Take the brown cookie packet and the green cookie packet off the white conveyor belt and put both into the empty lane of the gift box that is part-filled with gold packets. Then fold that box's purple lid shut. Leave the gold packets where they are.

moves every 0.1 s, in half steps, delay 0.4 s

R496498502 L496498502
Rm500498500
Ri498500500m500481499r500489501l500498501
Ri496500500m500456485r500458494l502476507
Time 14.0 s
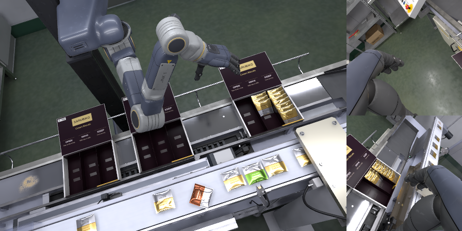C561 R509656368500600500596500529096t515488623i521606624m504606625r487607622l472604602e453670340 L519647477499600501404499472096t515512623i521394624m504394625r487393622l472396602e468645525

Ri495500500m502444462r502436467l506446496
Rm502457456r503447447l507438468
Ri498500500m502481467r502476454l504461454
Rr501496475l502487462
Rm500499494l500501484
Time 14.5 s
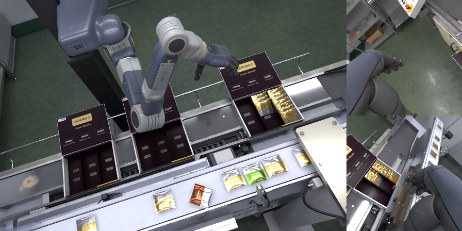C561 R509656368500600500596500529087t515488623i518605624m504574618r487579621l473591608e453670340 L519647477499600501404499472096t515512623i521394624m504394625r487393622l472396602e468645524

Rt500501500i499499500m500500496r500500496l501500495
R494502487497502499500t500504501i500496501m500500496l501500497e487498495
R488506466496504500500t500509503i500491503m500499497r500500497e462494485
R481516441489508501500t500504501i500496501m500500499r500500499l500500499e433490476
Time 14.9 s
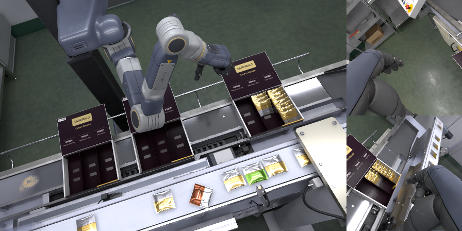C561 R509656368500600500596500529072t515488623i516605624m506544578r490540569l478539563e453670340 L519647477499600501404499472096t515512623i521394624m504394625r487393622l472396602e468645524

R476528416482512500500i500498500r500500501e419498479
R474538404477518498500t500503500i500497500e430512489
R474546404472522498500t500505500i500495500r500500501e441528497
R474554404469524499500t500511500i500488500e441534502
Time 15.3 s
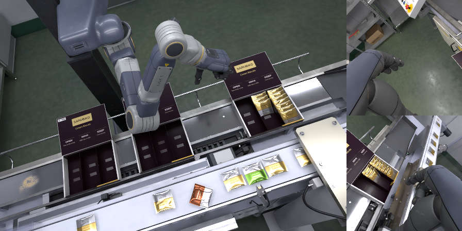C561 R508657363500600497596501527063t515493625i515599626m506543574r490540565l479539560e449670339 L519647477499600501404499472096t515512623i521394624m504394625r487393622l472396602e468645525

R474560404465526501500t500510500i500489500
R472566405464528499500t500510500i500490500e459562517
R473568406464528499500t500510500i500489500e489592532
R474572408464526499500t500510500i500489500e508610549
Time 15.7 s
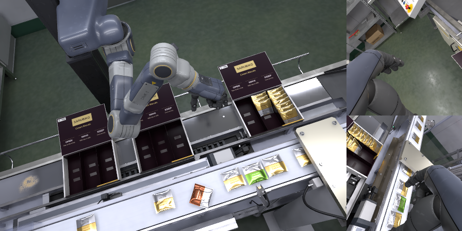C561 R503667341499598478599504512056t515498625i515594626m506544574r490540566l479539560e433672335 L519647477499600501404499472096t515512623i521394624m504394625r487393622l472396602e468645524

R479578408464524499500t500509500i500490500e515614564
R479582410469524499500t500509500e518610576
R478584417471522500500t500500499i500496499r500500499e523602586
R479584424479516501500t500505499i500491498m500500497r500500497l500500498e525584585
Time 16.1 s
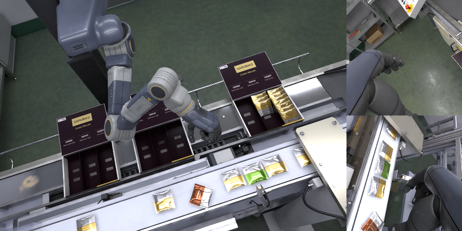C561 R497682318492589455599504490036t515511625i515580626m506544574r490540566l479539560e425686339 L519647477499600501404499472096t515512623i521394624m504394625r487393622l472396602e468645524

R483582433485510501500t500500499i500498500m500500501r500501500l501500500e525562572
R489570450491506500500t500505500i500496500m501500500r500501500l500500499e522542556
R496552469t500502501i500504501m500500502r500500502l500500501e518526538
R499532485r500500501e513512523
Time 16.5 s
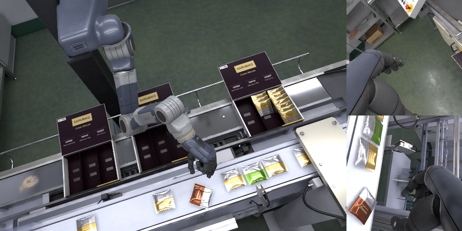C561 R493700298483577439596500473025t515518624i516572625m506544574r490540566l479539560e428710355 L519647477499600501404499472096t515512623i521394624m504394625r487393622l472396602e468645524

Ri499503500
R497500499
hold
hold
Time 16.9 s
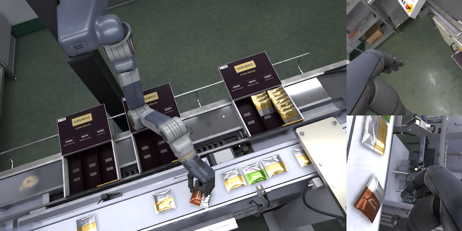C561 R491713288480574436595499469020t515521624i516570625m506544574r490540566l478539559e432720367 L519647477499600501404499472096t515512623i521394624m504394625r487393622l472396602e468645524

hold
hold
R497496504
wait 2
R496500500
R491510486e507502506
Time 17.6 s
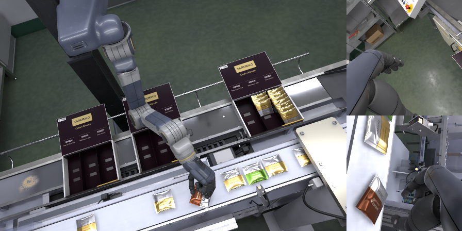C561 R491714287480574436595499470021t515522625i515572625m506544574r490540566l478539560e433720369 L519647477499600501404499472096t515512623i521394624m504394625r487393622l472396602e468645524

R486524471e511504508
R485536463e505504506
R484540461500502500500
R484538470
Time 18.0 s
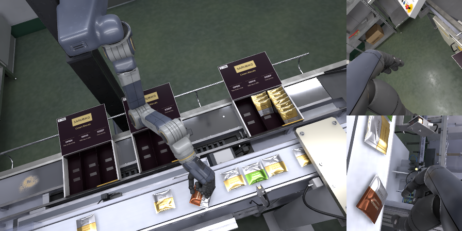C561 R491714287480574435595499470021t515522625i515572625m506544574r490540566l478539560e433720369 L519647477499600501404499472096t515512623i521394624m504394625r487393622l472396602e468645524

R491530486499498498500
R502516513499486498500
R512500534498472501500e501512521
R513496542498460501500e509512524
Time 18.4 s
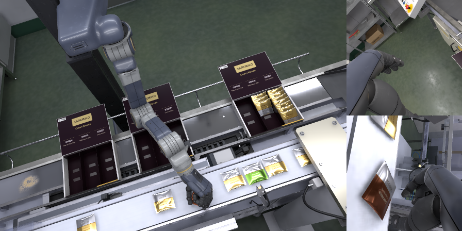C561 R488723279479574436595499469021t515522625i515572625m506544574r490540566l478539560e434721370 L519647477499600501404499472096t515512623i521394624m504394625r487393622l472396602e468645524

R512498543500452500500e504508518
R507500543502450499500e502506510
R505500544500450500500e500502504
R502498546500456500500e495502504
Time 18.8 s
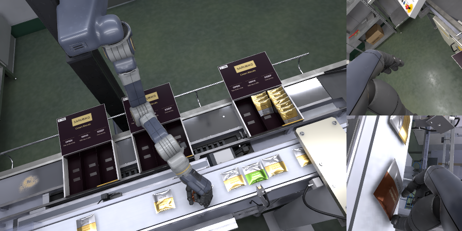C561 R490726282489574433599499483021t515522625i515572625m506544574r490540566l478539560e433723373 L519647477499600501404499472096t515512623i521394624m504394625r487393622l472396602e468645524

R496496542500468500500e499504507
R493498537502484499500e504506514
R491496528e505506515
R493488514505500502500e508498498
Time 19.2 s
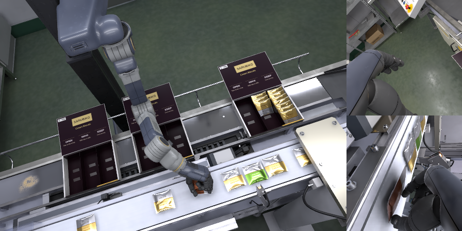C561 R493726292515573434598499521021t515522625i515572625m506544574r490540566l478539560e433724376 L519647477499600501404499472096t515512623i521394624m504394625r487393622l472396602e468645524

R497478504511500504500t500497499i500503500
R494474510520500506500t500488499i500512500
R489478528528500509500t500497500i500503500
R485486543534500510500t500491500i500508500
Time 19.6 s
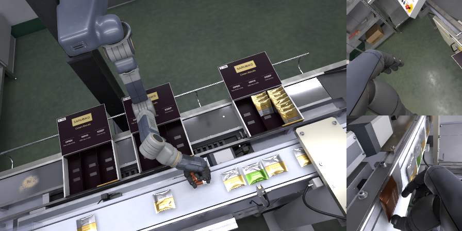C561 R492725299522574436595499531021t515522625i515572625m506544574r490540566l478539560e433726379 L519647477499600501404499472096t515512623i521394624m504394625r487393622l472396602e468645524

R484494550534500510500t500487500i500513500
R485498543523500507500t500478500i500522500
R490502529512500503500
R493502514507500501500
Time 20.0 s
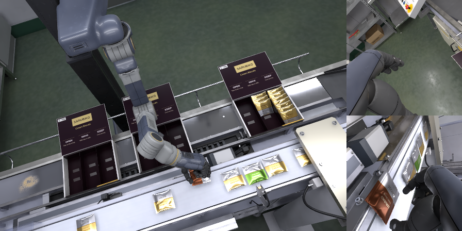C561 R490721303518585450595499531031t515515624i515578625m506544574r490540566l478539560e436723373 L519647477499600501404499472096t515512623i521394624m504394625r487393622l472396602e468645524

R495500504503500501500
R498498501
hold
R497500504
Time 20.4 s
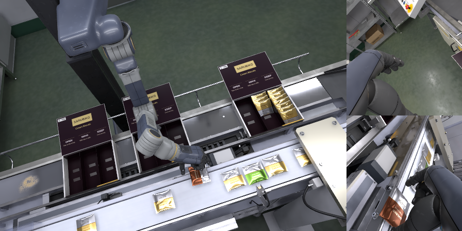C561 R488722312514592464595498531063t515494625i515600625m506544574r490540566l478539560e436722372 L519647477499600501404499472096t515512623i521394624m504394625r487393622l472396602e468645524

R495506513500506500500
R494514520500510500500
R495520518
R498522510t500502500i500498500
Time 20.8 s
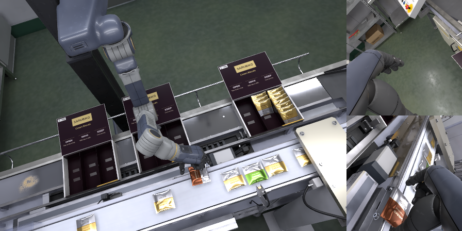C561 R488722312513592464595498531064t515493625i515600625m506544574r490540566l478539560e436722372 L519647477499600501404499472096t515512623i521394624m504394625r487393622l472396602e468645524

R497516504t500504501i500496501m500500499r500500499l501500499
R498510501t500502500i500497500m501500500r500500499l501500500
Rt500509500i500490500m500500501r500499500
R499500503t500509499i500490499m500500501r500500501
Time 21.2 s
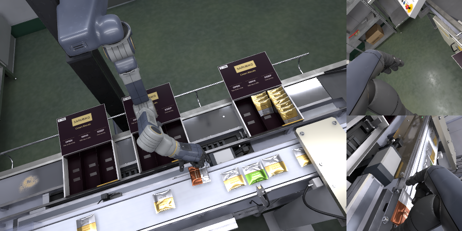C561 R487726315511592464596498526064t515493625i515600625m506544574r490540566l478539560e435724377 L519647477499600501404499472096t515512623i521394624m504394625r487393622l472396602e468645524

Rt500509499i500491499
Rt500509500i500490500
Rt500511500i500494500
Rt500502500i500497500r500500499
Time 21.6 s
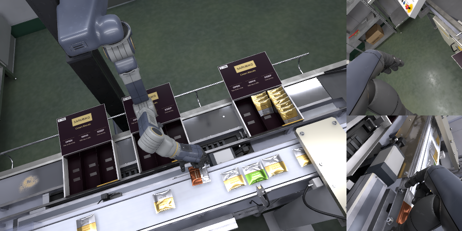C561 R487728315511592464596498527053t515500625i515592626m506544574r490540566l479539559e435725378 L519647477499600501404499472096t515512623i521394624m504394625r487393622l472396602e468645524

Rt500505500i500494500m500500498r500500498l500500498
Rt500505500i501492500m500500497r500500497l500500497
Rt500503500i500496500m500499500r500500501l500500501
Rt500503500m500500501r500500501l500500502
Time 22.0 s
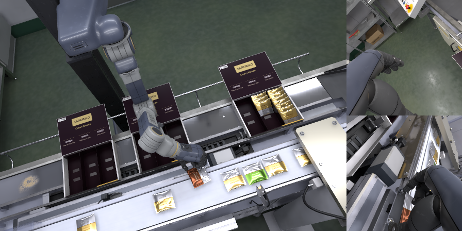C561 R487728315511592464596498527036t515512625i515581625m506544575r490540567l479539560e435725379 L519647477499600501404499472096t515512623i521394624m504394625r487393622l472396602e468645524

Rl500500502
Rt500496500i500506500
R498496501t500493500i500508500
R497490504t500497500i500504500
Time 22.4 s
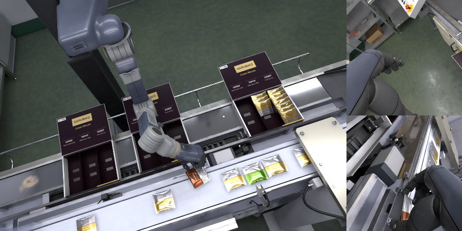C561 R487728315511592464596498527030t515515625i515576625m506543573r490540565l479539559e435725379 L519647477499600501404499472096t515512623i521394624m504394625r487393622l472396602e468645524

R497474504t500495500i500505500
R499462498497500499500t500502500i500499500
R504466480489492496500t500501500
R510476460480484492500t500505500i500496500
R512486446472478487500t500504500i500495500
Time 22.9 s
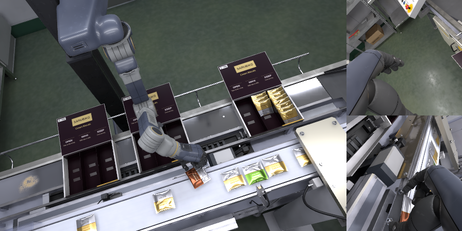C561 R487727315511592464596499527038t515511625i515583625m506544574r490540566l479539560e435725378 L519647477499600501404499472096t515512623i521394624m504394625r487393622l472396602e468645524

R514496440466474485500t500508500i500491500
R516508441470476488500t500501500i500497500
R517520448475480490500t500506499i500493499m500500498r500500498l500500498
R509528467484490494500t500504500i500496500m500500501r499500500l501500500
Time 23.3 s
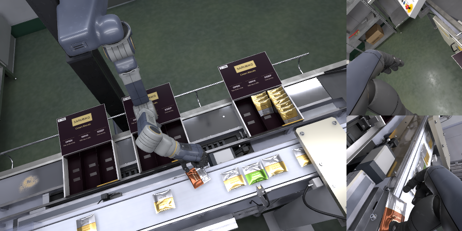C561 R489720310517589457595498533036t515512625i515582625m506544574r490540566l479539560e436723374 L519647477499600501404499472096t515512623i521394624m504394625r487393622l472396602e468645524

R501530488m500500501r500500501
R493518503499508498500t500501500i500499500m500500501r500500501l500500501
R487502510499516498500t500506499i500494499m500500498r500501499l500500499
R486498513500518500500t500502500i500497500m500500499r500500499l499500500
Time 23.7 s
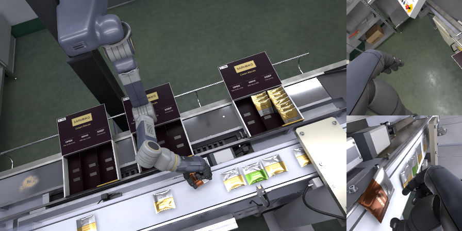C561 R494722297534576444587498550028t515517625i515576625m506544574r490540566l479539559e436721371 L519647477499600501404499472096t515512623i521394624m504394625r487393622l472396602e468645524

R489498514500518500500t500506499i500494499m500500498r500500498l500500498
R489498514500518500500t500498500i500503500m500500502r500500501l500500501
R490496511500518500500i500503500
R494488505503512501500m500500502
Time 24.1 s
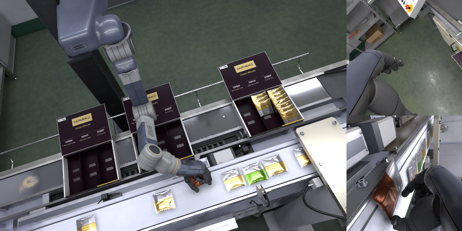C561 R493726296531574440589499545021t515521624i515571625m506543574r490540566l479539559e435723374 L519647477499600501404499472096t515512623i521394624m504394625r487393622l472396602e468645524

R496478502508504503500t500494501i500506501
R494474512520500506500t500487500i500513500
R491476527531498510500t500495500i500504500
R486482540534500510500t500491500i500509500e503482465
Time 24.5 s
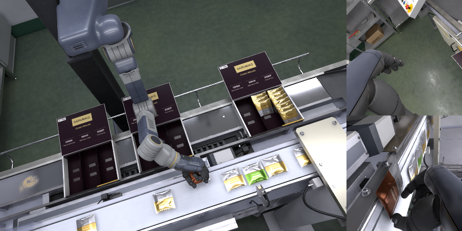C561 R491726298523574436595499532019t515523624i515570625m506543574r490540566l478539559e434726380 L519647477499600501404499472096t515512623i521394624m504394625r487393622l472396602e468645524

R482492546534500510500t500486500i500513500
R484498541523500507500t500479500i500521500
R490502529512500503500
R494502516507500501500
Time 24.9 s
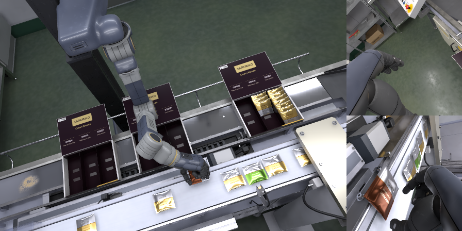C561 R489721302518583447595499531033t515514624i515580625m506543574r490540566l478539560e436723374 L519647477499600501404499472096t515512623i521394624m504394625r487393622l472396602e468645524

Rt500498500
hold
hold
R500508509500502500500
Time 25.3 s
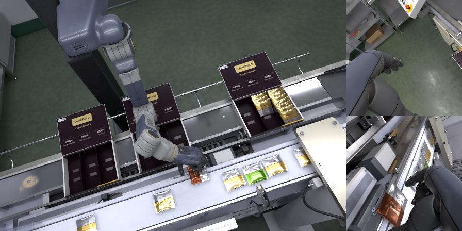C561 R486721311513592463595498530061t515495625i515599625m506543574r490540566l478539560e436722372 L519647477499600501404499472096t515512623i521394624m504394625r487393622l472396602e468645524

R501518517500504500500
R501522515
R498522510t500502500i500498500
R497516504t500503501i500495501m500500499r500500499l501500499
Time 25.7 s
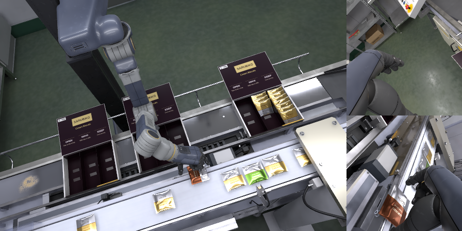C561 R486722311513593464595498530064t515493624i515601625m506543574r490540566l478539560e436722372 L519647477499600501404499472096t515512623i521394624m504394625r487393622l472396602e468645524

R498510501t500502500i500497500m500501500r500499500l501500500
Rt500509500i500490500r500499500
Rt500509499i500490499r500500501
Rt500509499i500490499
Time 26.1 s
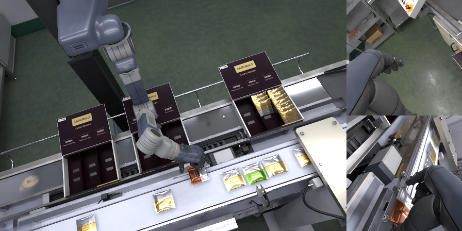C561 R487726314512593464596498529063t515493625i515600625m506543574r490540566l478539560e435724376 L519647477499600501404499472096t515512623i521394624m504394625r487393622l472396602e468645524

Rt500509500i500489500m500499500
Rt500511500i500494500
Rt500503500i500496500r500500499
Rt500506500i500493500m500500497r500500497l500500498
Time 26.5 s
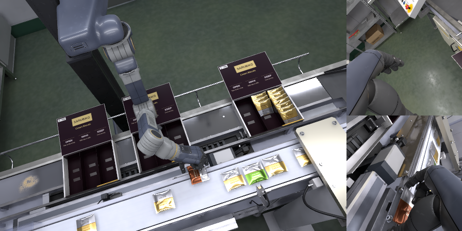C561 R487728314512593464596498529050t515502625i515590626m506544574r490540566l479539560e435725377 L519647477499600501404499472096t515512623i521394624m504394625r487393622l472396602e468645524

Ri500491500m500500497l500500497
Rt500507500m500500497r500500497
Rm500500497r500500497l501500497
hold
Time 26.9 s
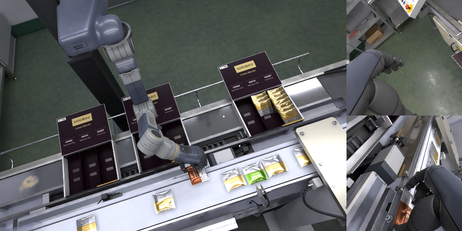C561 R487728314512593464596498529042t515507625i515585625m506543574r490540566l479539560e435725377 L519647477499600501404499472096t515512623i521394624m504394625r487393622l472396602e468645524

Ri501493500m500500497r500500497l501501498
R496496502m500500497r500500497l500500498
R498480505
R502462513500504500500m500500497r500501498l500501498
R519450535504514498500
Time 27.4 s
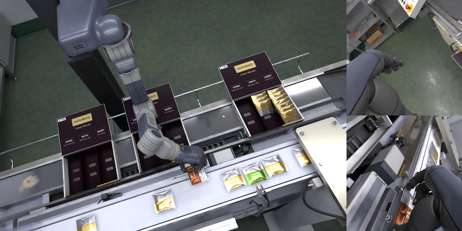C561 R487728314512593464596498529042t515507624i515583625m506543570r490540562l479539556e435725377 L519647477499600501404499472096t515512623i521394624m504394625r487393622l472396602e468645524

R542446560506526495500
R567458576512542492500t501507500m500501499r499501499l500501499
R586474583516556492500
R593484580520564491500
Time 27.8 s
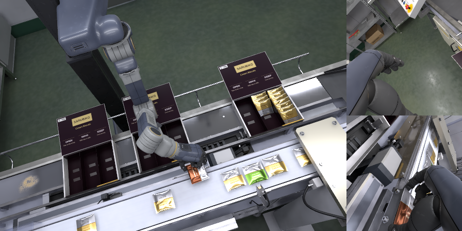C561 R487724315512593464596498527042t515507624i515583625m506543567r490540559l479540554e436724376 L519647477499600501404499472096t515512623i521394624m504394625r487393622l472396602e468645524

R593492575521568488500
R591500570520570486500
R589504566518572487500
R591508565519570489500e558480515
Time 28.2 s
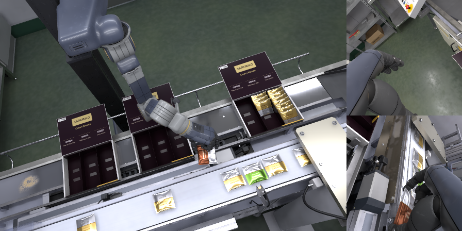C561 R501715331506595469600493497042t515507624i515583625m506544565r490541558l479541552e441725381 L519647477499600501404499472096t515512623i521394624m504394625r487393622l472396602e468645524

R594514566519570489500e567472515
R594526566519568489500e571470524
R594538566517562490500e570468531
R586552561513550490500e555470531
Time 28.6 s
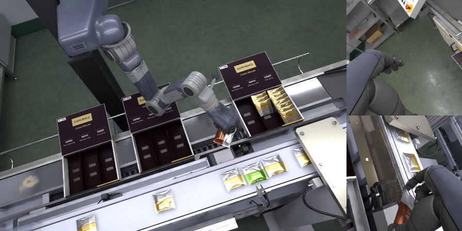C561 R522715348501599483583489445042t515507624i515583625m506544565r490541558l478541552e451724387 L519647477499600501404499472096t515512623i521394624m504394625r487393622l472396602e468645524

R571562552509536491500
R547556538506518495500
R524542522
R509522509
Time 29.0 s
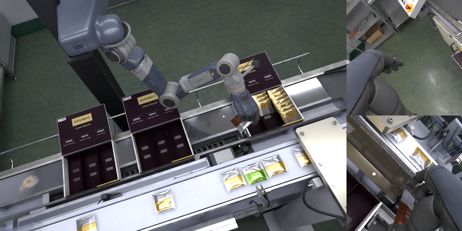C561 R544722363503600496545495411042t515507624i515583625m506544565r490541558l478541552e467718392 L519647477499600501404499472096t515512623i521394624m504394625r487393622l472396602e468645524

hold
R498498501500500500500
hold
hold
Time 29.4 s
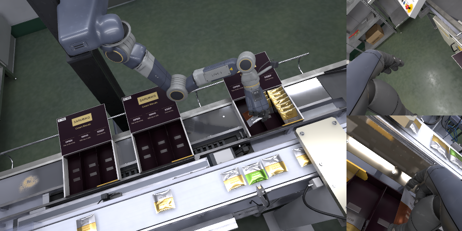C561 R556734372506600500530498405042t515507624i515583625m506544565r490541558l478541552e472714397 L519647477499600501404499472096t515512623i521394624m504394625r487393622l472396602e468644524

R504516498
R507536497
R506552499
R504560500498500501500
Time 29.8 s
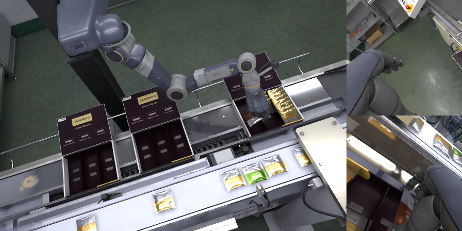C561 R556735373506600500530498405042t515507624i515583625m506544565r490541558l478541552e472714397 L519647477499600501404499472096t515512623i521394624m504394625r487393622l472396602e468644524

R501560502
R500554504
R498540505500500500500
R497526504
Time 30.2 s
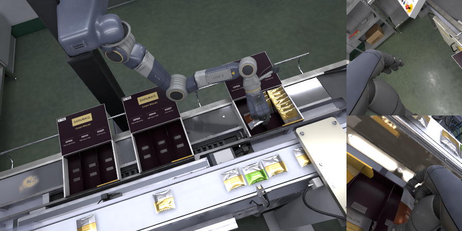C561 R558742372506600500530498405042t515507624i515583625m506544565r490541558l478541552e471715397 L519647477499600501404499472096t515512623i521394624m504394625r487393622l472396602e468644524

R496512502
Rt499506500i500494500r500501500
Rt500502500i500498500
Rt500499500i500501500r500499500
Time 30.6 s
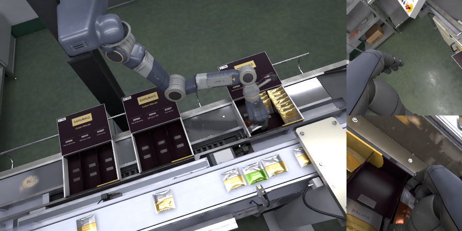C561 R559755373505600499530498405042t515507624i515583625m506544565r490541558l478541552e469717398 L519647477499600501404499472096t515512623i521394624m504394625r487393622l472396602e468644524

Rt500498500i500502500r500499500
Rt500497500i500503500
Rt500496500i500504500
Rt500495500i500507500m500499504r500500502l500500502
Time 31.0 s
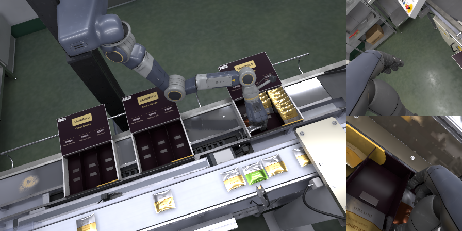C561 R558756373505600499530498405042t515507624i515583625m506544565r490542558l478541552e469717399 L519647477499600501404499472096t515512623i521394624m504394625r487393622l472396602e468644524

Rt500498500i500505500m500500506r500499506l500500503
Rm500500506l500499504
R498494501m500500506l501498505
R497478499r500500502l501498503
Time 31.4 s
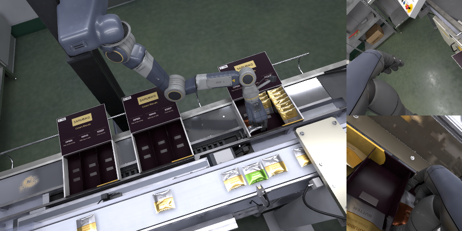C561 R558756373505600499530498405048t515503624i515587625m506544565r490541558l478541552e469717399 L519647477499600501404499472096t515512623i521394624m504394625r487393622l472396602e468644524

R497456499r500500502l501499503
R497428499
R497404495498496501500t500503500i500497500r500500502
R492390484490478507500t500504500r500501500
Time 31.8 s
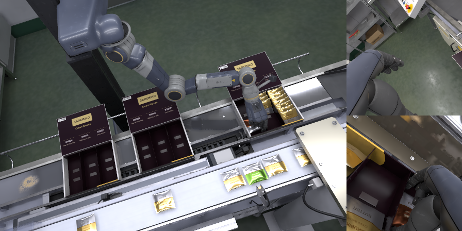C561 R558756373505600499530498405051t515502624i515591625m506544572r490540564l479540557e469717399 L519647477499600501404499472096t515512623i521394624m504394625r487393622l472396602e468644524

R487386473479460512500t500502500i500498500r500500501e511484468
R481396456472450516500t500505500i500495500
R474416441470444516500t500508500i500492500
R469436435470440516500t500512500i500488500
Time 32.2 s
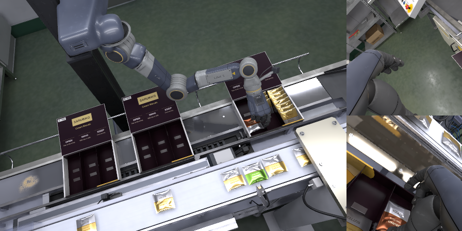C561 R558738371505600498533497406049t515503624i515590625m506544574r490540566l479539559e472715398 L519647477499600501404499472096t515512623i521394624m504394625r487393622l472396602e468644524

R464452433470440516500t500511500i500488500
R465464430470440516500t500510500i500495500
R466472428467440515500t500502500i500495500
R465478421467440515500t500502500
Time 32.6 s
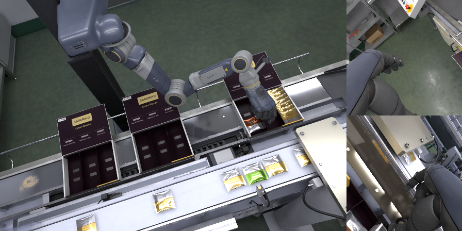C561 R553718359498597477568485428039t515510624i515583625m506544574r490540566l479539559e471713390 L519647477499600501404499472096t515512623i521394624m504394625r487393622l472396602e468644524

R465480417470440516500t500499500i500498500e456500450
R467488407470440516500t500505499i500494499m500500499r500501498l500500499
R470498399469442515500t500501500i500498500m500500501r500501500l500500501
R477512400473448513500t500505499i500494499m500500499r500500499l500500499
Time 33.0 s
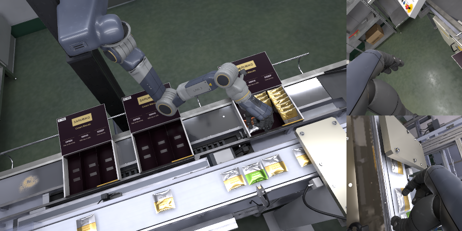C561 R546710342502589455594483470025t515519624i515574626m506544574r490540566l479539559e463716381 L519647477499600501404499472096t515512623i521394624m504394625r487393622l472396602e468644524

R487526409478458510500t500500501i500502500m500500501r500500501l500500501
R495528429487476506500
R498526454
R499514480 L497500504
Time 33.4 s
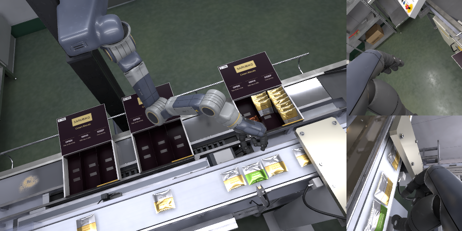C561 R540708319516578439598493517021t515521624i515570625m506543574r490540566l479539559e453715370 L519647477499600501404499472096t515512623i521394624m504394625r487393622l472396602e468645524

R498502496
hold
hold
R503514488t500500499
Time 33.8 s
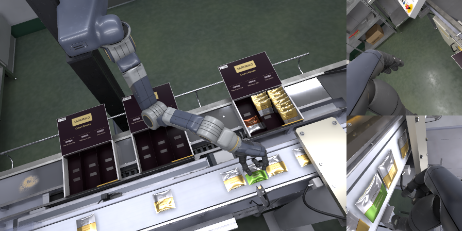C561 R540714305522574437595499532021t515521625i515572625m506544574r490540566l479539560e450712364 L519647477499600501404499472096t515512623i521394624m504394625r487393622l472396602e468645524

R508528474
R511536468
R510538471
R508534479
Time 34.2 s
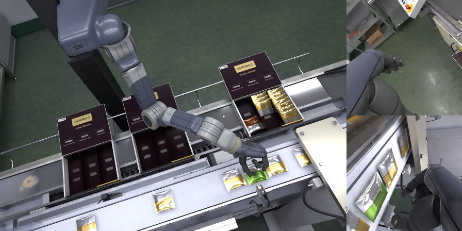C561 R540715304522574436595499532021t515521625i515572625m506544574r490540566l479539560e450712364 L519647477499600501404499472096t515512623i521394624m504394625r487393622l472396602e468645525

R502524490
R493510512
R486502536500502500500
R483496544
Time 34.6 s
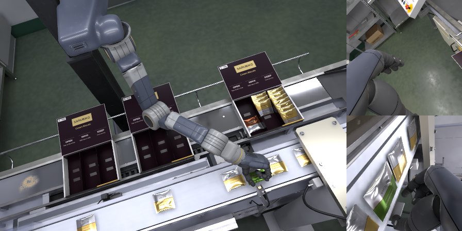C561 R543724297522574437595499532021t515522624i515572625m506544574r490540566l479539560e452710363 L519647477499600501404499472096t515512623i521394624m504394625r487393622l472396602e468645525

R486496544t500503500i500498500r500500499l500500499
R487496542t500505500i500496500m500500497r500500497l500500497
R488498541t500504500i500497500
R489498536i500497500m500500497r500500497
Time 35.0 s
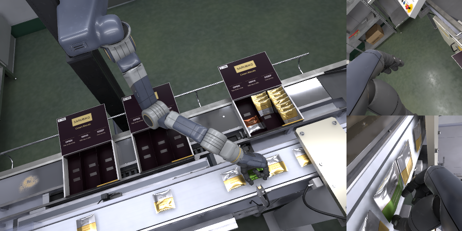C561 R542726301522574436595499531021t515521624i515572625m506544574r490540566l479539560e450713365 L519647477499600501404499472096t515512623i521394624m504394625r487393622l472396602e468645525

R488494530m500500497r500500497l501501498
R493486517503500501500i500499500r500501498
R496478506508500503500t501499500i500501500
R494474512520500506500t500495500i499506500m500500501r500500501l500500501
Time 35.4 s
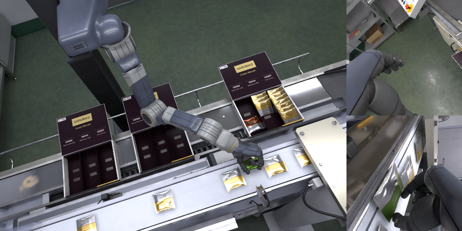C561 R539726310522574436595499531016t515526624i515569625m506544572r490540564l478539557e447718370 L519647477499600501404499472096t515512623i521394624m504394625r487393622l472396602e468645525

R491476527530500508500t500496500i499504500m500500502r500500502l500499502
R486484540534500510500t500488500i500512500l500498503e514480478
R482492546534500510500t500481500i500518500m500500502r500500502l500499503
R485498538525500506500t500474500i500525500m500500503r500500502
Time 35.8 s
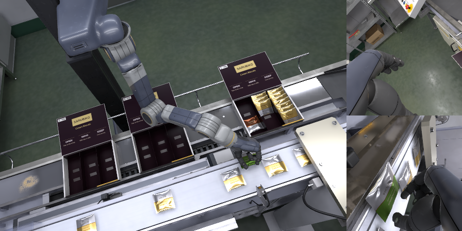C561 R538723314520577440595499531016t515525624i516568625m507544569r490541562l479540556e447718371 L519647477499600501404499472096t515512623i521394624m504394625r487393622l472396602e468645525

R491500528513500505500t500479500i500520500
R494502516505500502500r500500502
hold
hold
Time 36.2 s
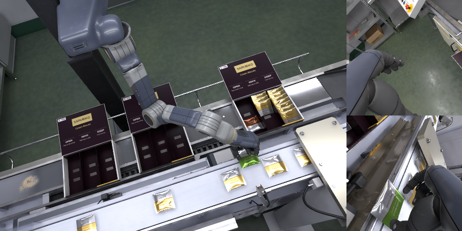C561 R535721323514591460595498531039t515510624i515584625m507543572r490541564l479539559e450714367 L519647477499600501404499472096t515512623i521394624m504394625r487393622l472396602e468645524

hold
R493508508
R492518515
R494522512
R496520506500498500500t500502500i500499500
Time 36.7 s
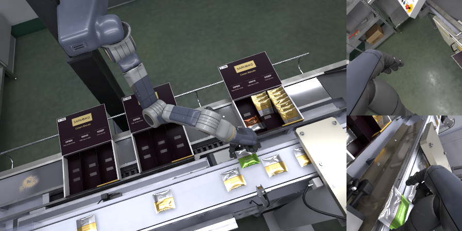C561 R534722326513592464595498530064t515493624i515600625m507543574r490541566l479539560e450715367 L519647477499600501404499472096t515512623i521394624m504394625r487393622l472396602e468645524

R497516504t500506501i500494501m500500499r500500499l500500499
R498508501500500500500t500504500i500497500m500500501r500499500l501500500
R498504501t500510500i500490500
R498500501t500510500i500491500l500500501
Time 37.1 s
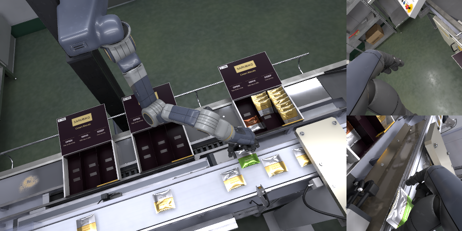C561 R533725328513592464595498530064t515493624i515600625m507543574r490541566l479539560e449717370 L519647477499600501404499472096t515512623i521394624m504394625r487393622l472396602e468645524

Rt500511500i500490500
Rt500511500i500490500
Rt500501500i500499500m500500499
Rt500504500i500496500m500500497r500501498l501500498
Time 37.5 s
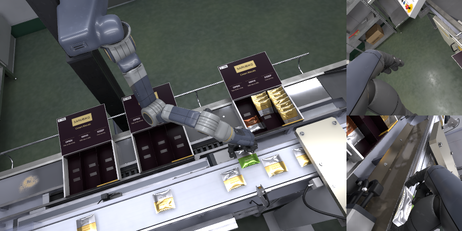C561 R533728328513592464595498531055t515499625i515594626m507543574r490540566l479539559e448718371 L519647477499600501404499472096t515512623i521394624m504394625r487393622l472396602e468645524

Rt500505500i500495500r500500497
Rt500507500i500493500m500500497l501500497
Rm500500497r500500497l501500497
Rt501507500i501493500m500500497r500500497
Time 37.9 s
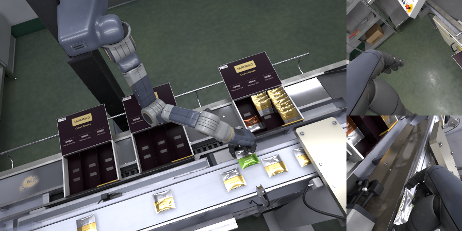C561 R533728328513592464595498531044t515507625i515587626m507543575r490540566l478539560e448718371 L519647477499600501404499472096t515512623i521394624m504394625r487393622l472396602e468645524

Rt500507500m500500497r500500497l500500498
Rm500500497r500500497l500500498
R496496502
R497480504m500500497l500501498
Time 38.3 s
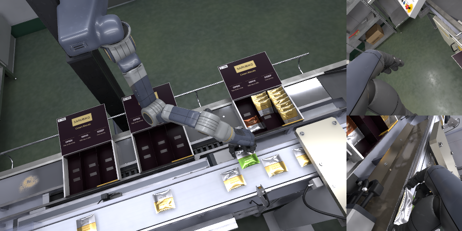C561 R533728328513592464595498531043t515507624i515587626m507544570r490540563l479539556e448718371 L519647477499600501404499472096t515512623i521394624m504394625r487393622l472396602e468645524

R500462509500502500500m500501498r499501498
R504446531504514498500
R506442559509530496500
R514454580514546491500t501507500m500500499r500502499l500501499
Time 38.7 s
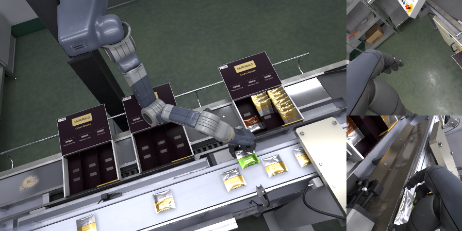C561 R533727328513592464595498531043t515507624i515586625m507544567r491540560l479539554e448718371 L519647477499600501404499472096t515512623i521394624m504394625r487393622l472396602e468645524

R522472587515558490500
R523486582518564491500
R524496575520566491500
R525500572519566489500
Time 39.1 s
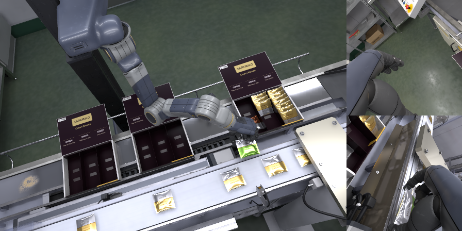C561 R535716337510594467599495515043t515507624i515586625m507545565r490540558l479540553e451717371 L519647477499600501404499472096t515512623i521394624m504394625r487393622l472396602e468645524

R526502569517564490500e537492531
R527508567517564490500e541488529
R526516568519566489500e544486537
R525528572520566491500
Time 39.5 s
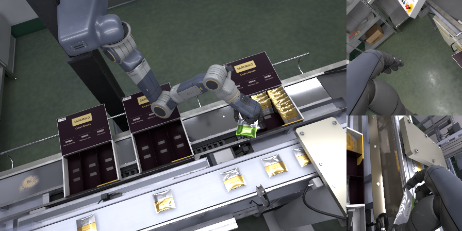C561 R540715356503597477593489466043t515507624i515586625m507544564r490542557l478541552e457719380 L519647477499600501404499472096t515512623i521394624m504394625r487393622l472396602e468645524

R524540573518564491500
R521556568515556490500
R518564556512544492500
R510556540507524497500
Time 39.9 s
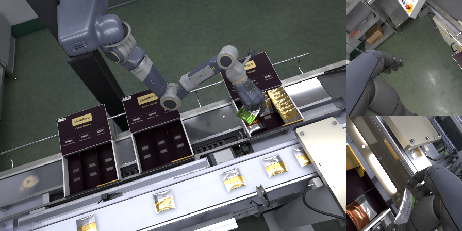C561 R546718372503599490564491424043t515507624i515586625m507544564r490542557l478541552e466717388 L519647477499600501404499472096t515512623i521394624m504394625r487393622l472396602e468645524

R505540524504508498500
R502522513
hold
hold
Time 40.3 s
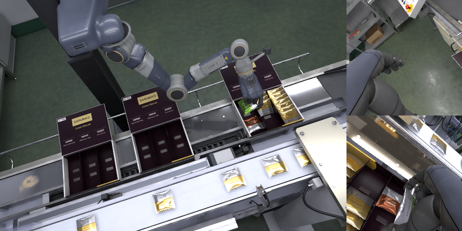C561 R552731386506600499531497405043t515507624i515586625m507544564r490542557l478541552e471716398 L519647477499600501404499472096t515512623i521394624m504394625r487393622l472396602e468645524

hold
R498516501497500499500
R501536502496500500500
R502550504493500499500
R502556504492500497500
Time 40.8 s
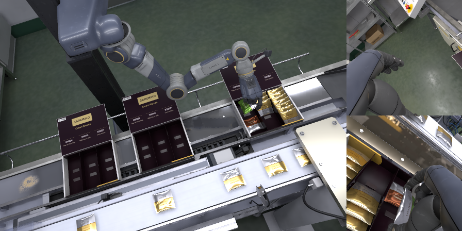C561 R552735388506600500530498405043t515507624i515586625m507544564r490542557l478541552e470717400 L519647477499600501404499472096t515512623i521394624m504394625r487393622l472396602e468645524

R500556504493500499500
R502548504493500499500
R502536504495500498500
R499524503497500499500
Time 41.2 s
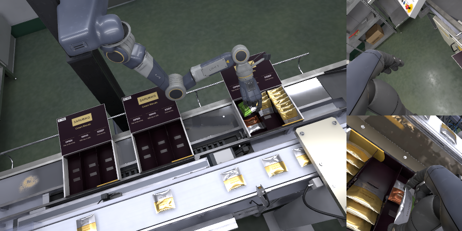C561 R553742388506600497530495405043t515507624i515586625m507544564r490542557l478541552e468718401 L519647477499600501404499472096t515512623i521394624m504394625r487393622l472396602e468645524

R498512501
Rt500505500i500495500
Rt500502500i500499500
R498498501t500499500i500501500
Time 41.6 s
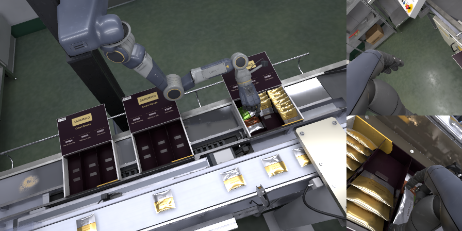C561 R554753389507599492529490405043t515507624i515586625m507544564r490542557l478541552e466720402 L519647477499600501404499472096t515512623i521394624m504394625r487393622l472396602e468645524

Rt500498500i500502500
Rt500497500i500503500
Rt500497500i500503500
hold
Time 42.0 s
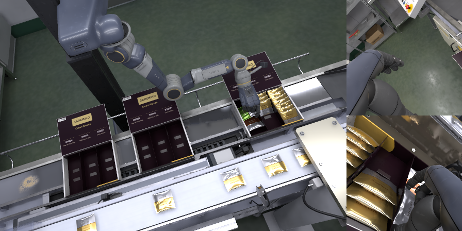C561 R554755389507599491529490405043t515507624i515586625m507544564r490542557l478541552e466720402 L519647477499600501404499472096t515512623i521394624m504394625r487393622l472396602e468645524

Ri500502500
hold
R498492501
R498474501
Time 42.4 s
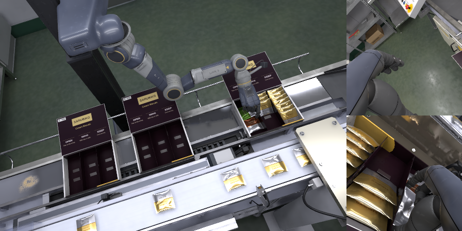C561 R554755389507599491530490405048t515504624i515590625m507544564r490542557l478541552e466720402 L519647477499600501404499472096t515512623i521394624m504394625r487393622l472396602e468645524

R498450501m500499504r500499502l500499502e514488493
R497424504t500499500m500500506r500499504l500499504e523484491
R494404512497500499500t500501500i500498500m500499509r500498508l501498507e525482497
R488400539491494495500i500499500m500500506
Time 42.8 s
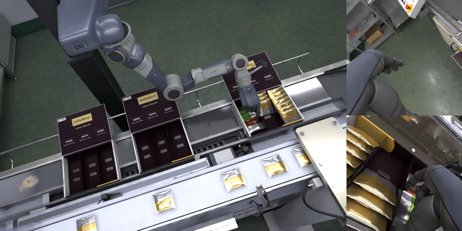C561 R554754389507599492530490405050t515503624i515591625m507544564r490542557l478541552e466720402 L519647477499600501404499472096t515512623i521394624m504394625r487393622l472396602e468645524

R479408568482486491500t500505500i500495500m500500504
R469430592475480485500i500495500l500500501
R459456610469474482500t500509500i500490500
R456478616464470480500t500511500i500488500
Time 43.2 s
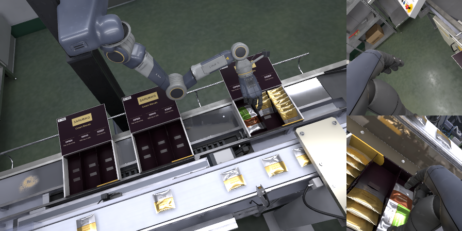C561 R554736391509599490530488405049t515503624i515591625m507543572r490540563l479539557e469717401 L519647477499600501404499472096t515512623i521394624m504394625r487393622l472396602e468645524

R455490619461468479500t500502500i500497500e466522516
R452500623460468477500t500506500i500494500m500500498r500501498l500501498e470518516
R449508622460468477500i500495500m499500500r500500501l501500500e474514519
R453526615464470480500t500510500i500495500m500500501r500500501l500500501e478510519
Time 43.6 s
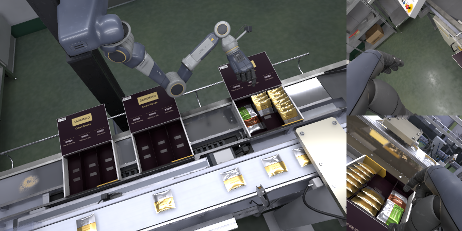C561 R547723411524593473543465417039t515510624i515583625m507544574r490540566l479539559e467719405 L519647477499600501404499472096t515512623i521394624m504394625r487393622l472396602e468645524

R458548602470474483500t500503500i500495500e483508521
R466568578478480486500t500504500i500496500m500500501e487506519
R478576552487488491500
R490564525494494496500t500507499i500493499m500500498r500500498l501500498
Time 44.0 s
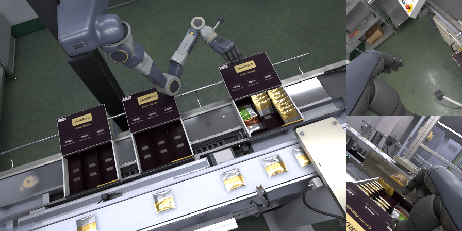C561 R537724437548576456551435444028t515517625i515575625m506544573r490540565l479539559e460724409 L519647477499600501404499472096t515512623i521394624m504394625r487393622l472396602e468645524

R497544504t500502500i500498500m500500499r500500499l500500499
R498522496t500506499i500494499m500500498r500500498l500500498
Rt500499500i500503500m500500501r500500501l500500501
hold
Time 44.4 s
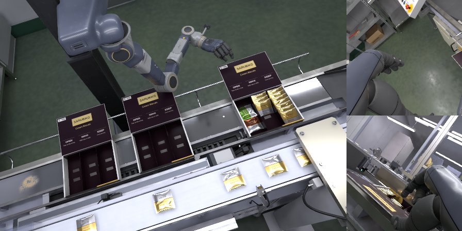C561 R531738452560564452550423461021t515521625i515571625m506543574r490540566l478539560e457725413 L519647477499600501404499472096t515512623i521394624m504394625r487393622l472396602e468645524

hold
R508502485
R518504469t500499500
R521500461
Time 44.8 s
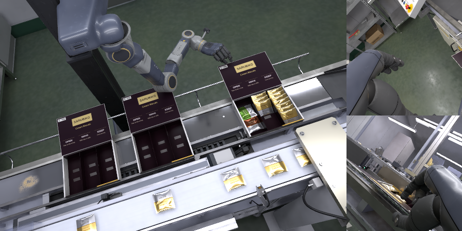C561 R531742451560564452551423461015t515525624i516568625m506543573r490540565l479539559e456726414 L519647477499600501404499472096t515512623i521394624m504394625r487393622l472396602e468645524

R518492463
R512472470504502503500
R508450479505504506500
R508436480507506510500
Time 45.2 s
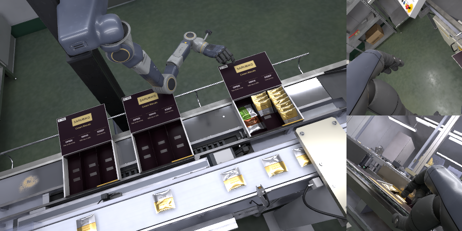C561 R534743447560564452551423461019t515523624i516571625m506543574r490540566l479539560e455726412 L519647477499600501404499472096t515512623i521394624m504394625r487393622l472396602e468645524

R510428480510506511500
R512424470513508514500
R514422456514510515500
R517422439514510515500e540480490
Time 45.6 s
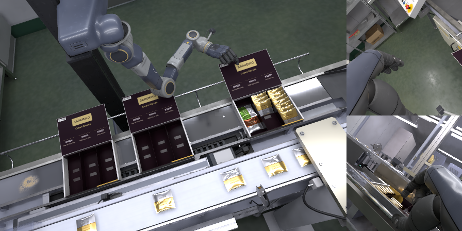C561 R537736441557568453553426458019t515523624i516571625m506543574r490540566l479539560e453727408 L519647477499600501404499472096t515512623i521394624m504394625r487393622l472396602e468645524

R519426429517510516500e544476486
R522436421518514518500
R526448415518516518500
R528464409519516517500
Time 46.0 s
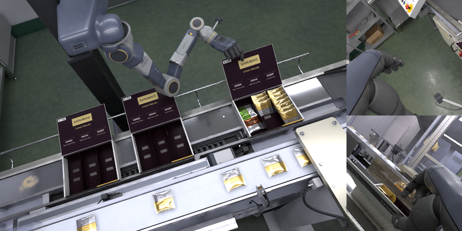C561 R540719433545578457557437447019t515523624i516571625m506543574r490540566l479539560e459724408 L519647477499600501404499472096t515512623i521394624m504394625r487393622l472396602e468645524

R528476405521514517500
R529490402520514515500
R527504403519514513500e520478468
R525516408517512512500
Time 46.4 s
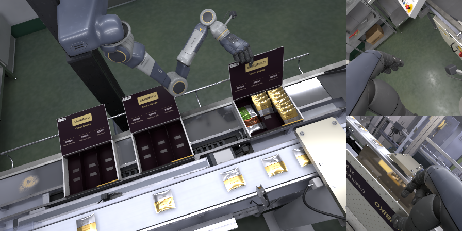C561 R546707415529589465559454434019t515523624i516571625m506543574r490540566l479539560e468719405 L519647477499600501404499472096t515512623i521394624m504394625r487393622l472396602e468645524

R522526412516510510500
R520534422512508507500
R520540431510504506500
R517546439506502504500
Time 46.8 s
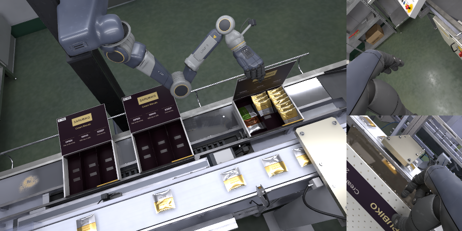C561 R552706394515596477556472422019t515523624i516571625m506543574r490540566l479539560e474713400 L519647477499600501404499472096t515512623i521394624m504394625r487393622l472396602e468645524

R513550447504502500500
R510554455
R509554463
R506552471496500497500
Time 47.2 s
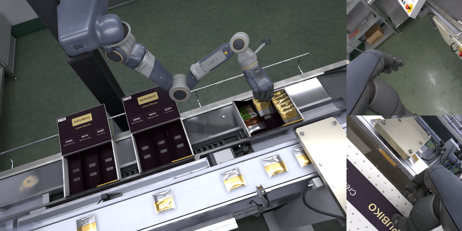C561 R557715377507599486553484417019t515523624i516571625m506543574r490540566l479539560e475712395 L519647477499600501404499472096t515512623i521394624m504394625r487393622l472396602e468645524

R505550478494500496500
R502548481491500495500
R499546485490500494500t500503500i500497500
R499544489493500494500t500507499i500493499m500500497r500500497l500500498
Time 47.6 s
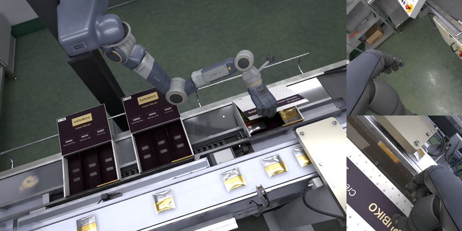C561 R560727368507599487553485416019t515523624i516571625m506543574r490540566l479539560e472714392 L519647477499600501404499472096t515512623i521394624m504394625r487393622l472396602e468645524

R500540496493500494500l501500497
R499532498494500496500t500498500i500501500m500500501r500500501l501500500
R497520499496498495500t500495501m500500502r500500502l500500502
R496510502l500500502
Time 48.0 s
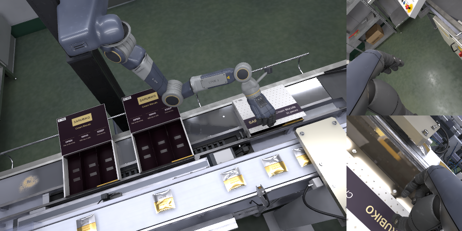C561 R561738363510598481552479417018t515524624i516570625m506543574r490540566l479539560e467717392 L519647477499600501404499472096t515512623i521394624m504394625r487393622l472396602e468645524

Rm500500501
R498496501
hold
hold
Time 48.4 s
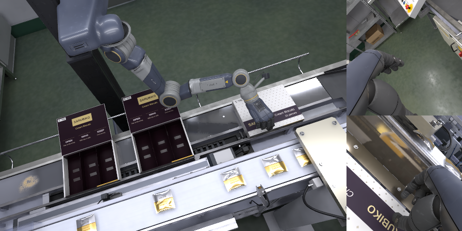C561 R561745362513597478552474419017t515524624i516569625m506543573r490540566l479539559e464720393 L519647477499600501404499472096t515512623i521394624m504394625r487393622l472396602e468645524

hold
R495470504e509492491
R491440509t500496500i499504500
R477414522
R464398537t500496500i500504500
R456392547t500490500i500511500
R452394554499502503500t500496500i500504500
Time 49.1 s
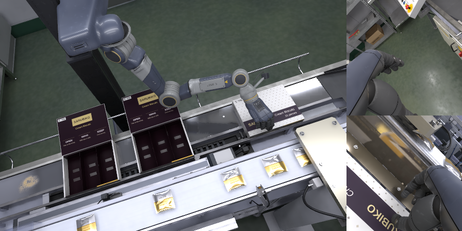C561 R561743363514597478552474419019t515523624i516570625m507543574r490540566l479539560e463720392 L519647477499600501404499472096t515512623i521394624m504394625r487393622l472396602e468645524

R451404555t500490500i500510500
R453420555t500498500i500502500
R463442544t500490500i500510500e521486503
R473462531t500487500i500513500
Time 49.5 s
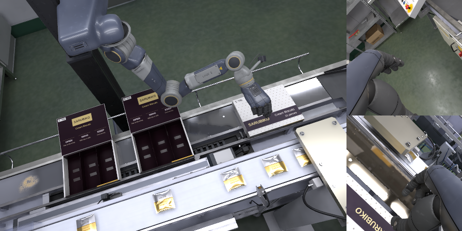C561 R555722370514596478552474419027t515518625i515576625m506543574r490540566l479539560e466718393 L519647477499600501404499472096t515512623i521394624m504394625r487393622l472396602e468645524

R485480514
R494492505
hold
hold
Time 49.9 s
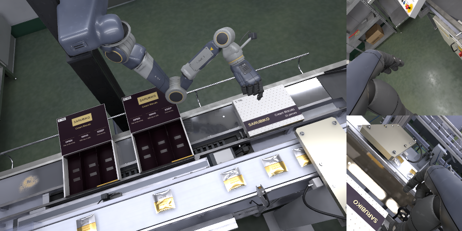C561 R545705380513596477551474418039t515510625i515584625m506543574r490540566l479539560e470715395 L519647477499600501404499472096t515512623i521394624m504394625r487393622l472396602e468645524

hold
hold
hold
hold
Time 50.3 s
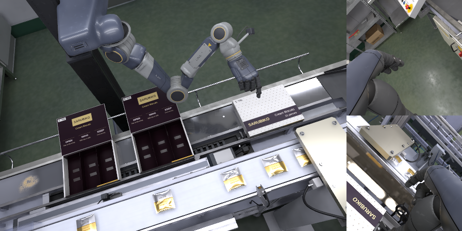C561 R543702382513597477551474418057t515498625i515596625m506543574r490540566l479539560e472715395 L519647477499600501404499472096t515512623i521394624m504394625r487393622l472396602e468645524

hold
hold
hold
hold
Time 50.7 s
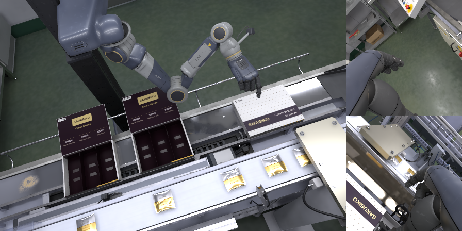C561 R543702382513597477551474418057t515498625i515596625m506543574r490540566l479539560e472715395 L519647477499600501404499472096t515512623i521394624m504394625r487393622l472396602e468645524

hold
hold
hold
hold
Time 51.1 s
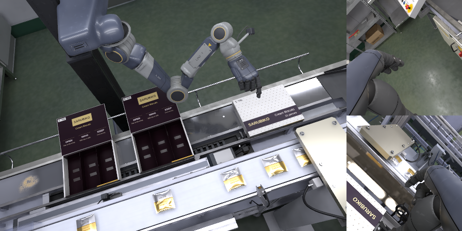C561 R543702382513597477551474418057t515498625i515596625m506543574r490540566l479539560e472715395 L519647477499600501404499472096t515512623i521394624m504394625r487393622l472396602e468645524

done
